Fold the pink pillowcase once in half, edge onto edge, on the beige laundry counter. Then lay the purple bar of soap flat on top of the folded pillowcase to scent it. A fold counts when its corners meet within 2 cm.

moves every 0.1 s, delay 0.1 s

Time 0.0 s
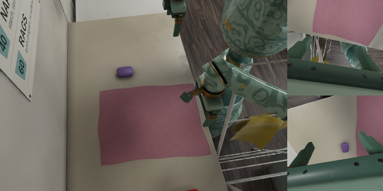C561 R529667423500600499516499401110e538592493 L550680337501600500484500599110e617634312

hold
R500497500 L500496500e500493499
R501489500e502489500 L500489500e501480498
R501481501e503481500 L501481500e501470498
R501476501e503477500 L501476501e501468498
R501476501e503478500 L501475501e501471499
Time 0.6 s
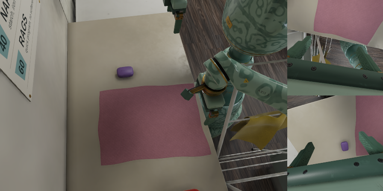C561 R529660423500600499516499401110e539585493 L550673337501600500484500599110e617624312

R500480500e502480499 L500479500e501475500
R500488500e501485499 L500488500e501480500
Le500489500
hold
L500499500
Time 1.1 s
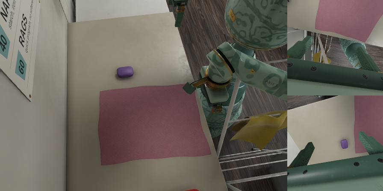C561 R529654423500600500516500401110e539579493 L551668338501600501484500599110e617615312

hold
hold
L499498499499500501500
L490493495498500503500
L473482486495500508500
L454468476491499514500e482505505
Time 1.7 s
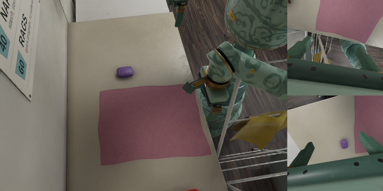C561 R529654423500600499516499401110e539579493 L547666336498600498484501599110e615616312

L440451466487497520500e472508509
L434435457485493523500e466507512
L437423449485489524500e459504516
L448417444487485522500e456502520
L464423442490482519500e454500524
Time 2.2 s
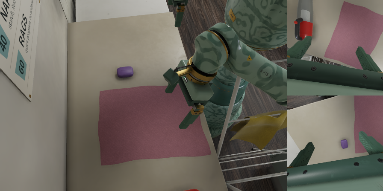C561 R529654423500600499516499401110e539579493 L516635314465590474469515594110e596618319

L481439446495480513500e455498528
L494461455500480505500e454495533
L502486469505482497500e459492534
L504506487508487491500e463490534
L503518503509493487500e467489533
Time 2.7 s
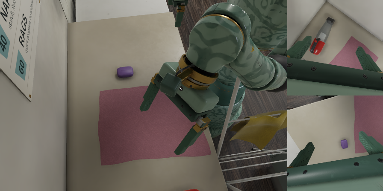C561 R529654423500600500516499401110e539579493 L509613291467586462439511578110e574614335

L501525516509498484500e472490533
L500524523508501483500e478489530
L499520524507503485500e484490526
L499513520504504489500e489493518
L500507513502503494500e493497510
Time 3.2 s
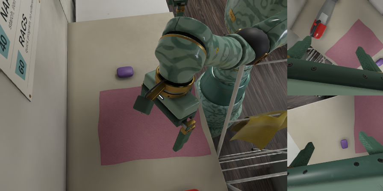C561 R529654423500600499516499401110e539579493 L509625299491597476442514580110e563609349

hold
hold
hold
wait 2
L500499500500499500500
L500496500501496502500
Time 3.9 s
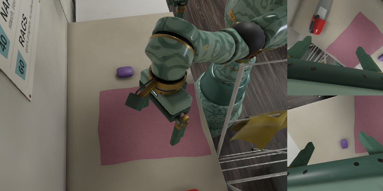C561 R529654423500600499516499401110e539579493 L509626301494597477443516581110e563608350

L500491499501493504500e498494503
L500486498501490506500e497492506
L500484498502487508500e495489507
L501483497502483509500e495489509
L501483497503481509500e495486511
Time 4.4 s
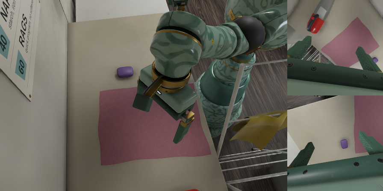C561 R529654423500600499516499401110e539579493 L509620300488597479429507570110e561604353

L502484497504479509500e495484512
L503486498505478509500e494482513
Re500500499 L505489500506478507500e495482515
Re500500499 L506493503507478505500e496481516
L506497506507478503500e497481518
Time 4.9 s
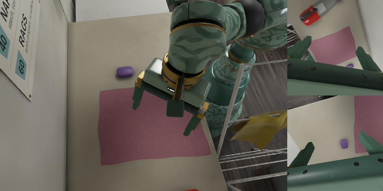C561 R529654423500600500516499401110e539579493 L510614299481597482407489536110e559594360

L505501508506479501500e497481518
L505504511505482499500e497482518
L504506515504485497500e497482518
L504507517504487495500e500483518
L503506518502490494500e500484517
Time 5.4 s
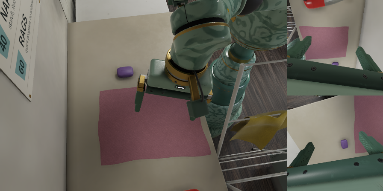C561 R529654423500600500516499401110e539579493 L512616304487598487401487502110e557585369

L502507518501493494500e500486515
L501506517500494495500e500488515
L501504515500496495500e502489512
L501503513500498496500e502490510
L501502510499499497500e500493507
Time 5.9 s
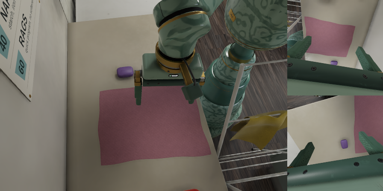C561 R529654423500600499516499401110e539579493 L513620313498599489401497490110e558579376

L501501506499499498500
L501500503
hold
hold
hold
hold
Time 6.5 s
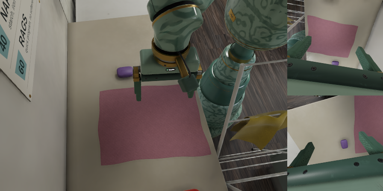C561 R529654423500600499516499401110e539579493 L513620315501599488401499489110e558578378

hold
L501499500
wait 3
R500502500 L501502501
R500506500e499507500 L500507501e498510500
R500512500e499514500 L500513500e497519499
R500518500e498520501 L500519500e497525500
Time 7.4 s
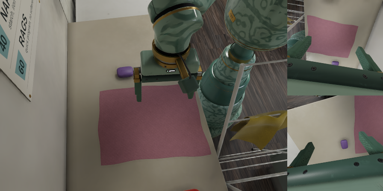C561 R529657423500600499516499401110e539582493 L513624315500599488401499489110e557582378

R500523500e497523500 L500522500e496528501
R501528500e496526500 L500527501e495531502
R501530501e496527500 L501530500500500499500e494531503
R501525500e496523500 L501526500e495526502
R500517500e498517500 L500518500e497520501
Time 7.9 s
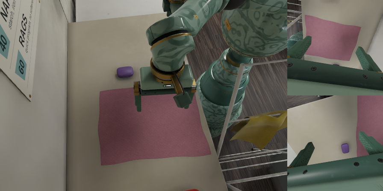C561 R529671423500600499516499401110e537595493 L513637315501599488401500489110e555597379

R501519500e497519500 L501519500e497522501
R501520501e497521500 L501520500e496523502
R500521500e496521500 L500521501e496523502
R500519500e497520500 L500519501e496521502
R501521500e496522500 L501521500e496524502
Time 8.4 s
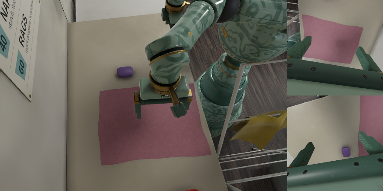C561 R529681423500600499516499401110e536603493 L513647315501599488401500489110e553606380

R501523500e496523500 L501522500e495525502
R500523500e495523500 L501522500e495525502
R500522501e495523501 L500522500e494525502
R500521501e495521501 L501521500e495525502
R501520501e496519500 L501520500e494523503
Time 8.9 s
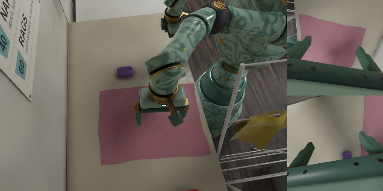C561 R529694423500600499516499401110e533617493 L513660315501599488401500489110e550622382

R501517500e496519500 L501517501e495521502
R501513500e496517501 L501513501e496517502
R501507500 L501506500e497510501
L502501500
R501499500
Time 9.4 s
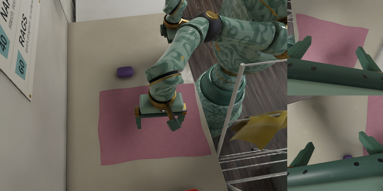C561 R529699423500600499516499401110e532623494 L513665315501599487401500489110e548629383

hold
hold
hold
R499500497499504499500 L500502500
R497499493498509497500 L500504500
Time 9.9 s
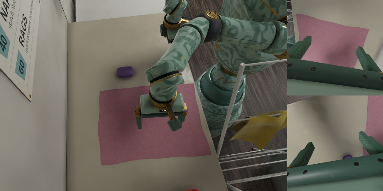C561 R528699423501600499514499401110e532624493 L513666315501599488401500489110e548629383

R494500489497513496500 L500507500501500501500
R493500486496516495500 L499508500
R493500485495517494500 L499509500501500500500
R492500485495518494491 L500509500501500500491
R492500485495518494500 L500509500
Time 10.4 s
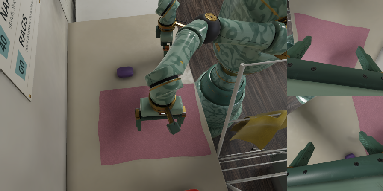C561 R525699416509599491485492401102e530629491 L513670315501599489401499489102e548631383

R492500484495517495491 L500509500500500500491
R492500484495517495500 L500509500
R492500485495518494491 L501509500501500500491
R491500485495518494500 L501509500
R491500485495517495492 L500509500501500500492
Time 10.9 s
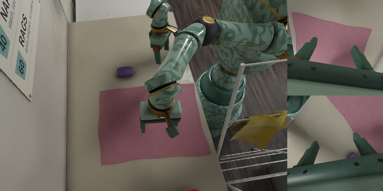C561 R520699407515596479453488412084e530635489 L513675315501600490401500489084e547634383

R492500484495517495500 L500509501
R492500484495518495492 L501509501501500500492
R491500485496518494500 L501509501
R491500485495517494492 L500509500501500500492
R491501485495517495500 L500509500
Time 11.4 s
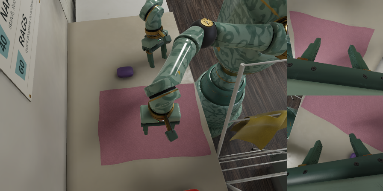C561 R515700399517593466427488433059e529640487 L513680315501600491401500489060e546637383

R491501484495518495500 L500509500
R491501485495517495500 L500509501
R490501485495517495500 L501509501501500500500
R490502485495518494500 L501509500
R491502485495518494500 L501509500
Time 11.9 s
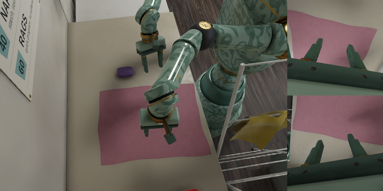C561 R510700392513588455410492457059e530644485 L512685315501600492401500489060e546639383

R491503486496517495500 L501509500
R490504487496517495500 L500508501501500500500
R492505489496515496500 L500507500
R495505491497511497500 L500505500
R498502495498506498500
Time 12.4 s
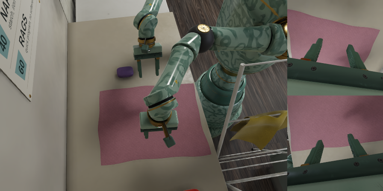C561 R506703385507584446401500487059e531649481 L512689315501600493401500489060e546642382

L501500501
hold
hold
hold
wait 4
R501504500 L501506500
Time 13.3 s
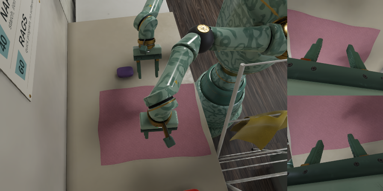C561 R505703384506583445401501489059e531650481 L513689315501600493401500489060e546642383

R501511500 L501518500
R501520499 L501532500500499500500
R500527499 L501542499
R500531499 L501548499500499501500
R500531500 L501550499500498501500
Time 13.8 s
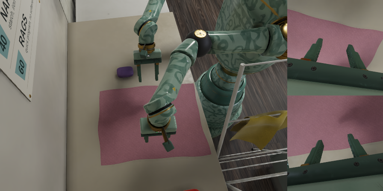C561 R505713384507583445401501489059e531657480 L513704315501600493401500488060e546653383

R501531500 L501550500
R501530500 L501548500
R500526500 L501541500
R500521500 L500532500
R501514500 L500522501
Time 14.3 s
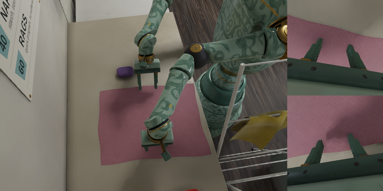C561 R506728384507583445401501489059e534666477 L513728315501600493401500487060e548667381

R501508500 L501511501
L501507501
L500506500501500500500
R500505500 L500505500
R500504500
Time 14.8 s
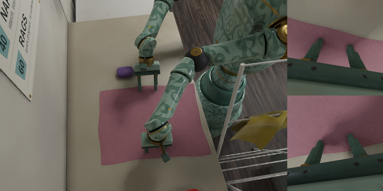C561 R506730384506583444401500489059e534666477 L513731315501600493401500487059e548667381

L500504500
L500504500500500499500
L500503500
R500503500
hold
hold
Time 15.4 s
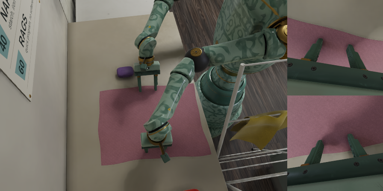C561 R506730384506583444401500489059e534666477 L513731315501600493401500487059e548667381

R500503500500500500496 L500503500500500500497
hold
R500504500499500500496 L501504500499500499493
L500504500498500499500
R500503500499500500495 L500504500498500500497
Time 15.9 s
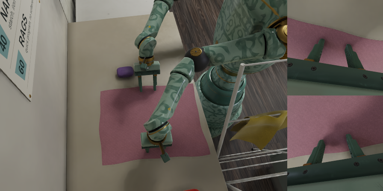C561 R506730384506582443401500489052e534667478 L513731315501600492401500487051e548668381

R500504500499500500500
R500504500499500500494 L501503500499500499493
L500504500498500499500
R499503500499500500492 L500504500498500500494
hold
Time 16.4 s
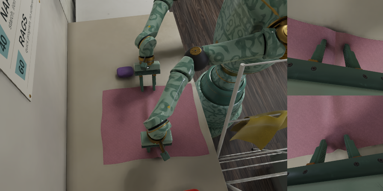C561 R506730384507580441401500489035e534668479 L513731315501599489401500487037e548668383

R499504501499500499493 L500503500499500499491
L500504500498500499500
R500503501499500500491 L500504500498500499492
hold
R500504500499500500491 L500503500499500500491
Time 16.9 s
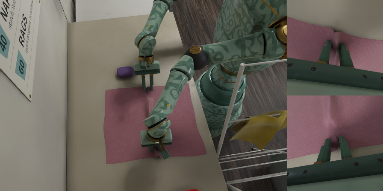C561 R506730384507578438401500489021e534669480 L513731315502599487401500487021e548669384

L500503500498500500500
R500503501499500499494 L500504499498500500495
hold
R500504501500500499497 L501504499499500499497
R500504501500501500500 L501504499498500499500
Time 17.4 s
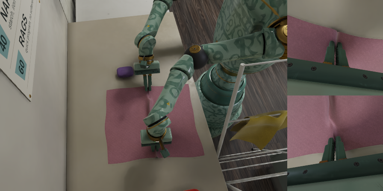C561 R506729384507577436401500489002e533670481 L513731315502599485401500487003e548670385

R500504501500501500500
R500504501500500500500 L501504499
R500504501501500499497 L501504499500500499497
R500504501501500499500
hold
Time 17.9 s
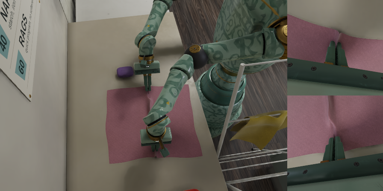C561 R506729384507576435401500489002e533670482 L513731315502599484401500487003e548670386

hold
R494492500501500504500 L495491499499500503500
R486479499500500508500 L486478498499500507500
R475466499499501511500 L473465498498501512500
R469461500499502513500 L464460499498502514500
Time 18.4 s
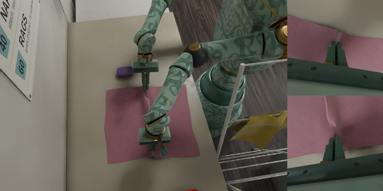C561 R500722383499576435401490490002e532665483 L507723314493598483401491488003e547666387

R466461501499504515500 L457460499498503515500
R466463502499505515500 L454463499499505515500
R466463502499506515500 L453463500499506515500
R467462503500506515500 L454461501499506515500
R470460503500506515500 L456458501500505516500
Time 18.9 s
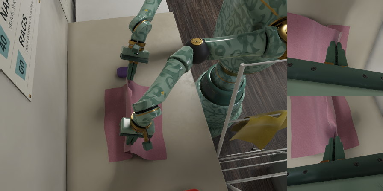C561 R482702384474572435406465498002e530653483 L483704315467593483406466496003e546656381

R472458502500506515500 L459457501500506516500
R476454503501506515500 L463453501500506516500
R482454503501506514500 L469452502501506515500
R491458504501505512500 L479456503501505513500
R498466504501504509500 L489465502500503510500
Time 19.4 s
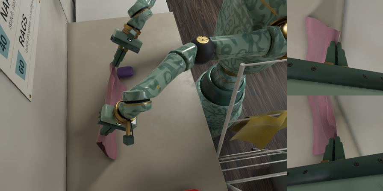C561 R471680385451563439418443506002e531639483 L465681316443581488418443504003e547645374

R501480503501503506500 L495479501500502506500
L499491500500501503500
hold
hold
hold
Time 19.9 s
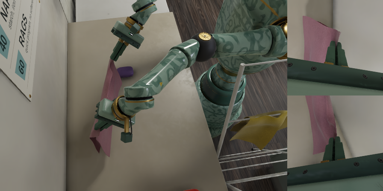C561 R471675385446560441422438508002e531635484 L464676316438578490421439506003e547643374

hold
hold
hold
hold
R501500501
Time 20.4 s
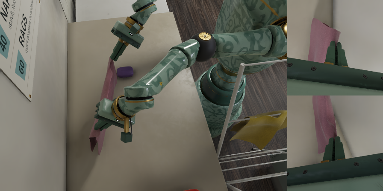C561 R471675385446560441422438508002e531635484 L464676316438578490421439506003e547643374

hold
hold
hold
hold
hold
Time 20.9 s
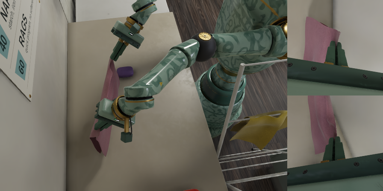C561 R471675385446560441422438508002e531635484 L464676316438578490421439506003e547643374

hold
hold
hold
hold
R512509500500500497500 L512508498499499498500
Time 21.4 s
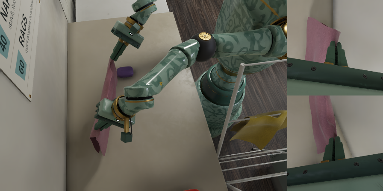C561 R471675385446560441422438508002e531635484 L464676316438578490421439506003e547643374

R523519499500500495500 L523518496499499495500
R532528498500500493500 L531528496499500493500
R535533497499500492500 L535533495499500492500
R537538497499500491500 L537537495499500491500
R537539498500500491500 L537537495499499491500
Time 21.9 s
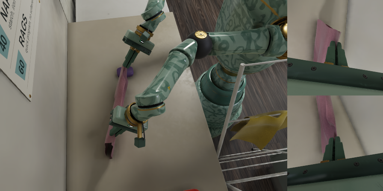C561 R486689383454565439415448509002e530639486 L479690315447584489415448506003e546650382

R536538498500500491500 L536536495499499491500
R537538497500500491500 L537537495499500491500
R538538497500500491500 L537537495499500491500
R538537497500500491500 L538537494499500491500
R539536497500500491500 L538535495498499491500
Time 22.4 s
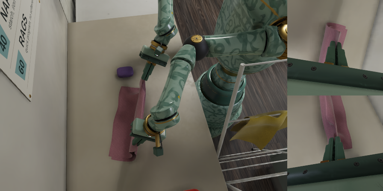C561 R505707381464570439408461509002e529649485 L497709313460591488408461507003e546659387

R540536498500500491500 L539534495498499491500
R542534498500500491500 L541532495499500491500
R541530497499500491500e504519494 L541529494499500491500
R537522497500500492500e504514494 L537521494499500492500
R530514498500500494500e503510496 L530513496499500494500
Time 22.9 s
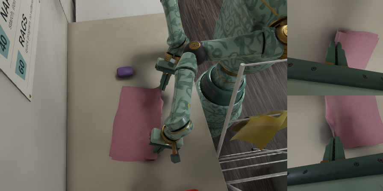C561 R524723379474574437404475510002e531659483 L517724310474596486403475508003e548669389

R518507500e501506498 L518506498
Le500500501
hold
hold
hold
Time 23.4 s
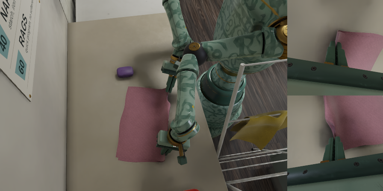C561 R528724379476574437403477510003e531661482 L521726310477596486403478508003e548669389

hold
R500500500500500500500 L500499500500500500500
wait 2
R502500501
R500500500500500500500 L500499500
R500500500
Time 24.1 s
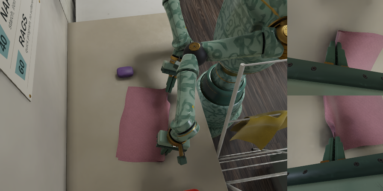C561 R528724379476574437403477510003e531661482 L521726310477596486403477508003e548669389

hold
L501500500
R502500501500500500533 L501500500500500500533
hold
hold
hold
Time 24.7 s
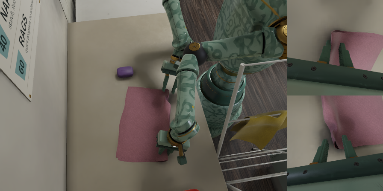C561 R528724379475573437403476510035e531661483 L521726310477596486403477508036e548669389

hold
R502497506501500499500 L502493500499500500500
R504493517502500498500 L505483500499499500500
R504489526501503498500 L506475502e499495504
R501487531500508498500 L505470503e499494504
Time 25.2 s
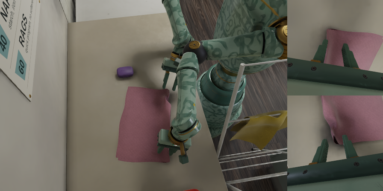C561 R529722385476575438403478511035e529659488 L522720310477596485403477507036e548667390

R497486532500512497500 L504471502e497488501
R493487529500516496506 L503474501500500500506
R488488526500518496500 L502477501
R484489524500518496510 L501478501500500499515
R479490521500518496500 L500479501
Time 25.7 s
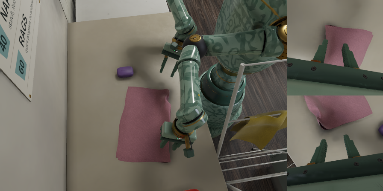C561 R524715400465576446409485538051e527655498 L524707311477596485403478507036e547661391

R475492518500518497510 L499481501500500500525
R473493514500518497500 L498483500
R472494511500518496510 L496484500500500500509
R471495509499518496500 L495486500
R471496507499517496510 L494487499500500500510
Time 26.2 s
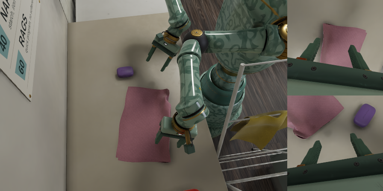C561 R509712407455579459425491566071e527653501 L522698312477596485403478507070e546655391

R471497505500517496500 L493490499
R471498504500518497500e501496488 L492492499
R469499503500518497500e501497486 L492494499
R470500502500518496500e502499484 L493496499
R471501501499518496500 L493498499
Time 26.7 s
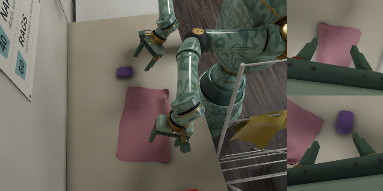C561 R493712409450583474449496586081e527653495 L518694311477596485403478507080e546652389

R471501500499518497500 L494498499
R472504499500517497500 L496499499
R472507499500517497500 L497499500
R478509499500515497500
R486511500499512498500
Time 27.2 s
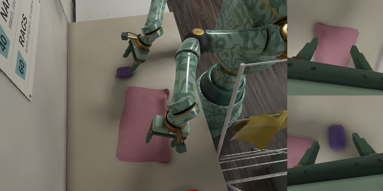C561 R479715409451586490478499598081e531655482 L515694311477596485403478507080e546652388

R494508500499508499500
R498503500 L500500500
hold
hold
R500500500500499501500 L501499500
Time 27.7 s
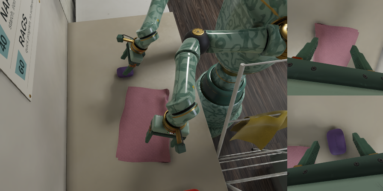C561 R477718409451587492485500599081e532657479 L515694310477596485403478507080e546652388

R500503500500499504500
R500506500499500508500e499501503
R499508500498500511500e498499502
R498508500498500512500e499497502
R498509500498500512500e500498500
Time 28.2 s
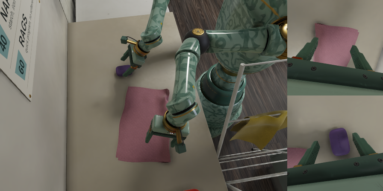C561 R476721409439579491485500599081e531657480 L515694310477596485403478507080e546652388

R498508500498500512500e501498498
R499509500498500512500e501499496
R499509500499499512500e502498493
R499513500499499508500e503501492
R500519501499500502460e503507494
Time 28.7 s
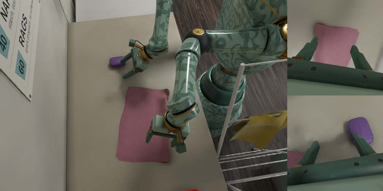C561 R475724408424563488484499599081e532655478 L516694310477596485403478507080e546652388

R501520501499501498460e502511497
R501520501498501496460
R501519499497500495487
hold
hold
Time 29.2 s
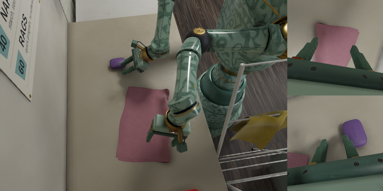C561 R475724409421561490485496599038e533655476 L516694311477596485403478507080e546652388

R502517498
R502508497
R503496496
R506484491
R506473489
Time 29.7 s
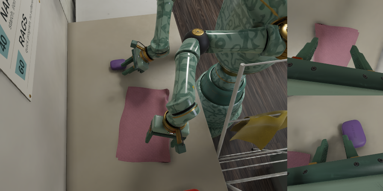C561 R476721407424564489484499599037e532653477 L515694310477596485403478507080e546652388

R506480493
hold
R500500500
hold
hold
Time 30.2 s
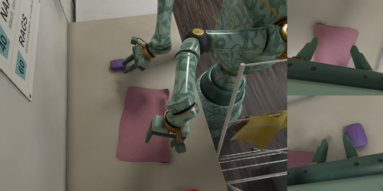C561 R477717405425564488484500599037e532650476 L515694310477596485403478507080e546652388

hold
R494500509500500500540
R487501519500499500540
R482504525500499500535
R481509526500499500500
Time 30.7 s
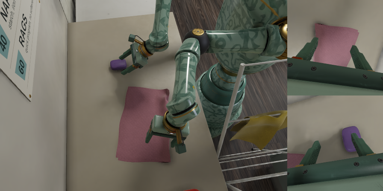C561 R473717411425564487483500599083e530650482 L515694310477596485403478507080e546652388

R484518522500499500500
R489524517
R494524509
R498519504
R501511500
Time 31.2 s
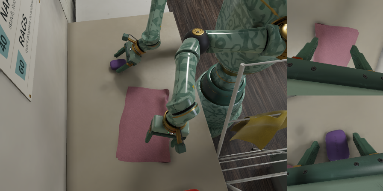C561 R467727419425565487483500598083e529656487 L515694310477596485403478507080e546652388

R501503500
hold
R500499501500500500460
R500499500500500500460
R501499500500500500460
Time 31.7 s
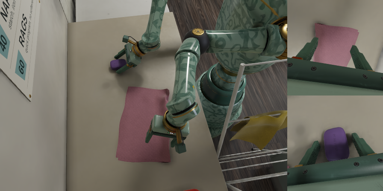C561 R467729419425565487483500598063e530658487 L515694310477596485403478507080e546652388

R501500500500500500487
R501498500
R501488499
R502477498e498481501
R505470494
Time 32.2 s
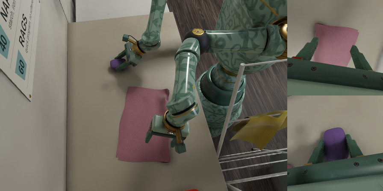C561 R467724418425564487483500598049e529655487 L515694310477596485403478507080e546652388

R507470490
R505481492
R502493497
hold
hold
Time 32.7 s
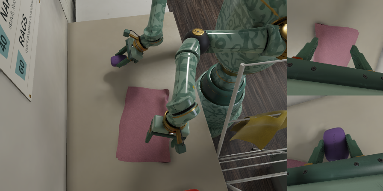C561 R469717415425565487483500598049e529649486 L515694310477596485403478507080e546652388

hold
hold
R506495491500496500500
R512491481500491500500
R519489471500487500500
R523490465500484500500
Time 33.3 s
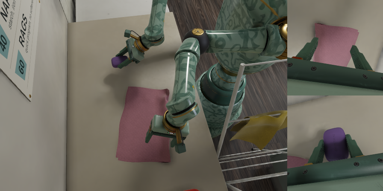C561 R472714410426565481474500597049e529648485 L515694310477596485403478507080e546652388

R525491462500482500500
R526493461500482500500e504497489
R526495461499482500500e504499487
R527497461499482500500
R527500461500482500500
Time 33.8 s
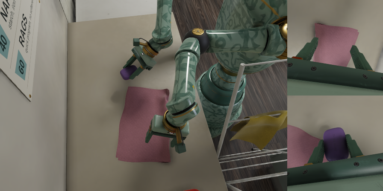C561 R485711390436564458445500584049e531647479 L515694310477596485403478507080e546652388

R527502461500482500500
R527505461500482500500
R527508462499483500500
R525514465499483500500
R523520469500483500500
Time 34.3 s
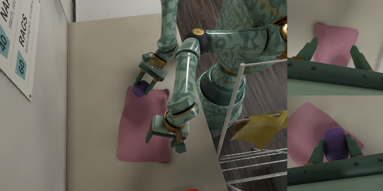C561 R499714370452565440422500562049e536654469 L515694310477596485403478507080e546652388

R517527476500489500500e514520480
R511530485
R505525493
R502518499500500500500
R500509501
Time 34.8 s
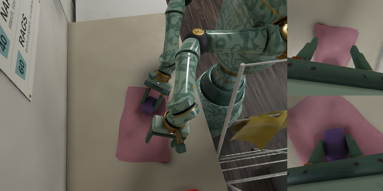C561 R506727360460565435414500552049e542664462 L515694310477596485403478507080e546652388

hold
hold
hold
R500500501500500500522
hold
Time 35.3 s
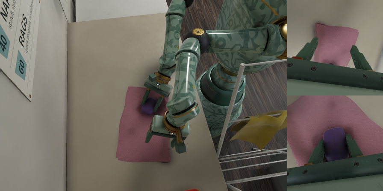C561 R506728360461564434414500552060e542664462 L515694310477596485403478507080e546652388

hold
hold
R501498500
R502489502
R503478504
R505466508
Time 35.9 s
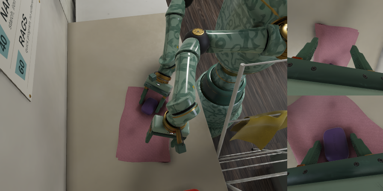C561 R506725361461564434414500552071e540661464 L515694310477596485403478507080e546652388

R507458512
R510455516e486461520
R511458517
R510466516
R508477512
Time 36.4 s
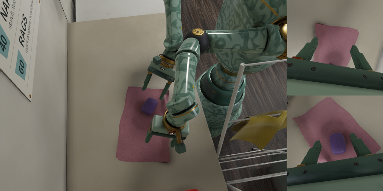C561 R510704368460564434414500552071e534644474 L515694310477596485403478507080e546652388

R505488506
R502496502
hold
hold
hold
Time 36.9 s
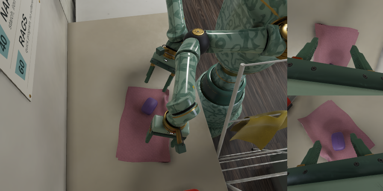C561 R512700370461564434414500551071e533641476 L515694310477596485403478507080e546652388

hold
hold
hold
hold
hold
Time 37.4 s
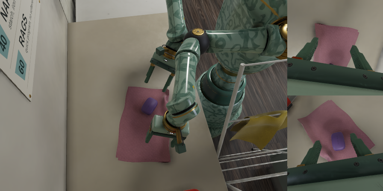C561 R512700370461564434414500551071e533641476 L515694310477596485403478507080e546652388

done
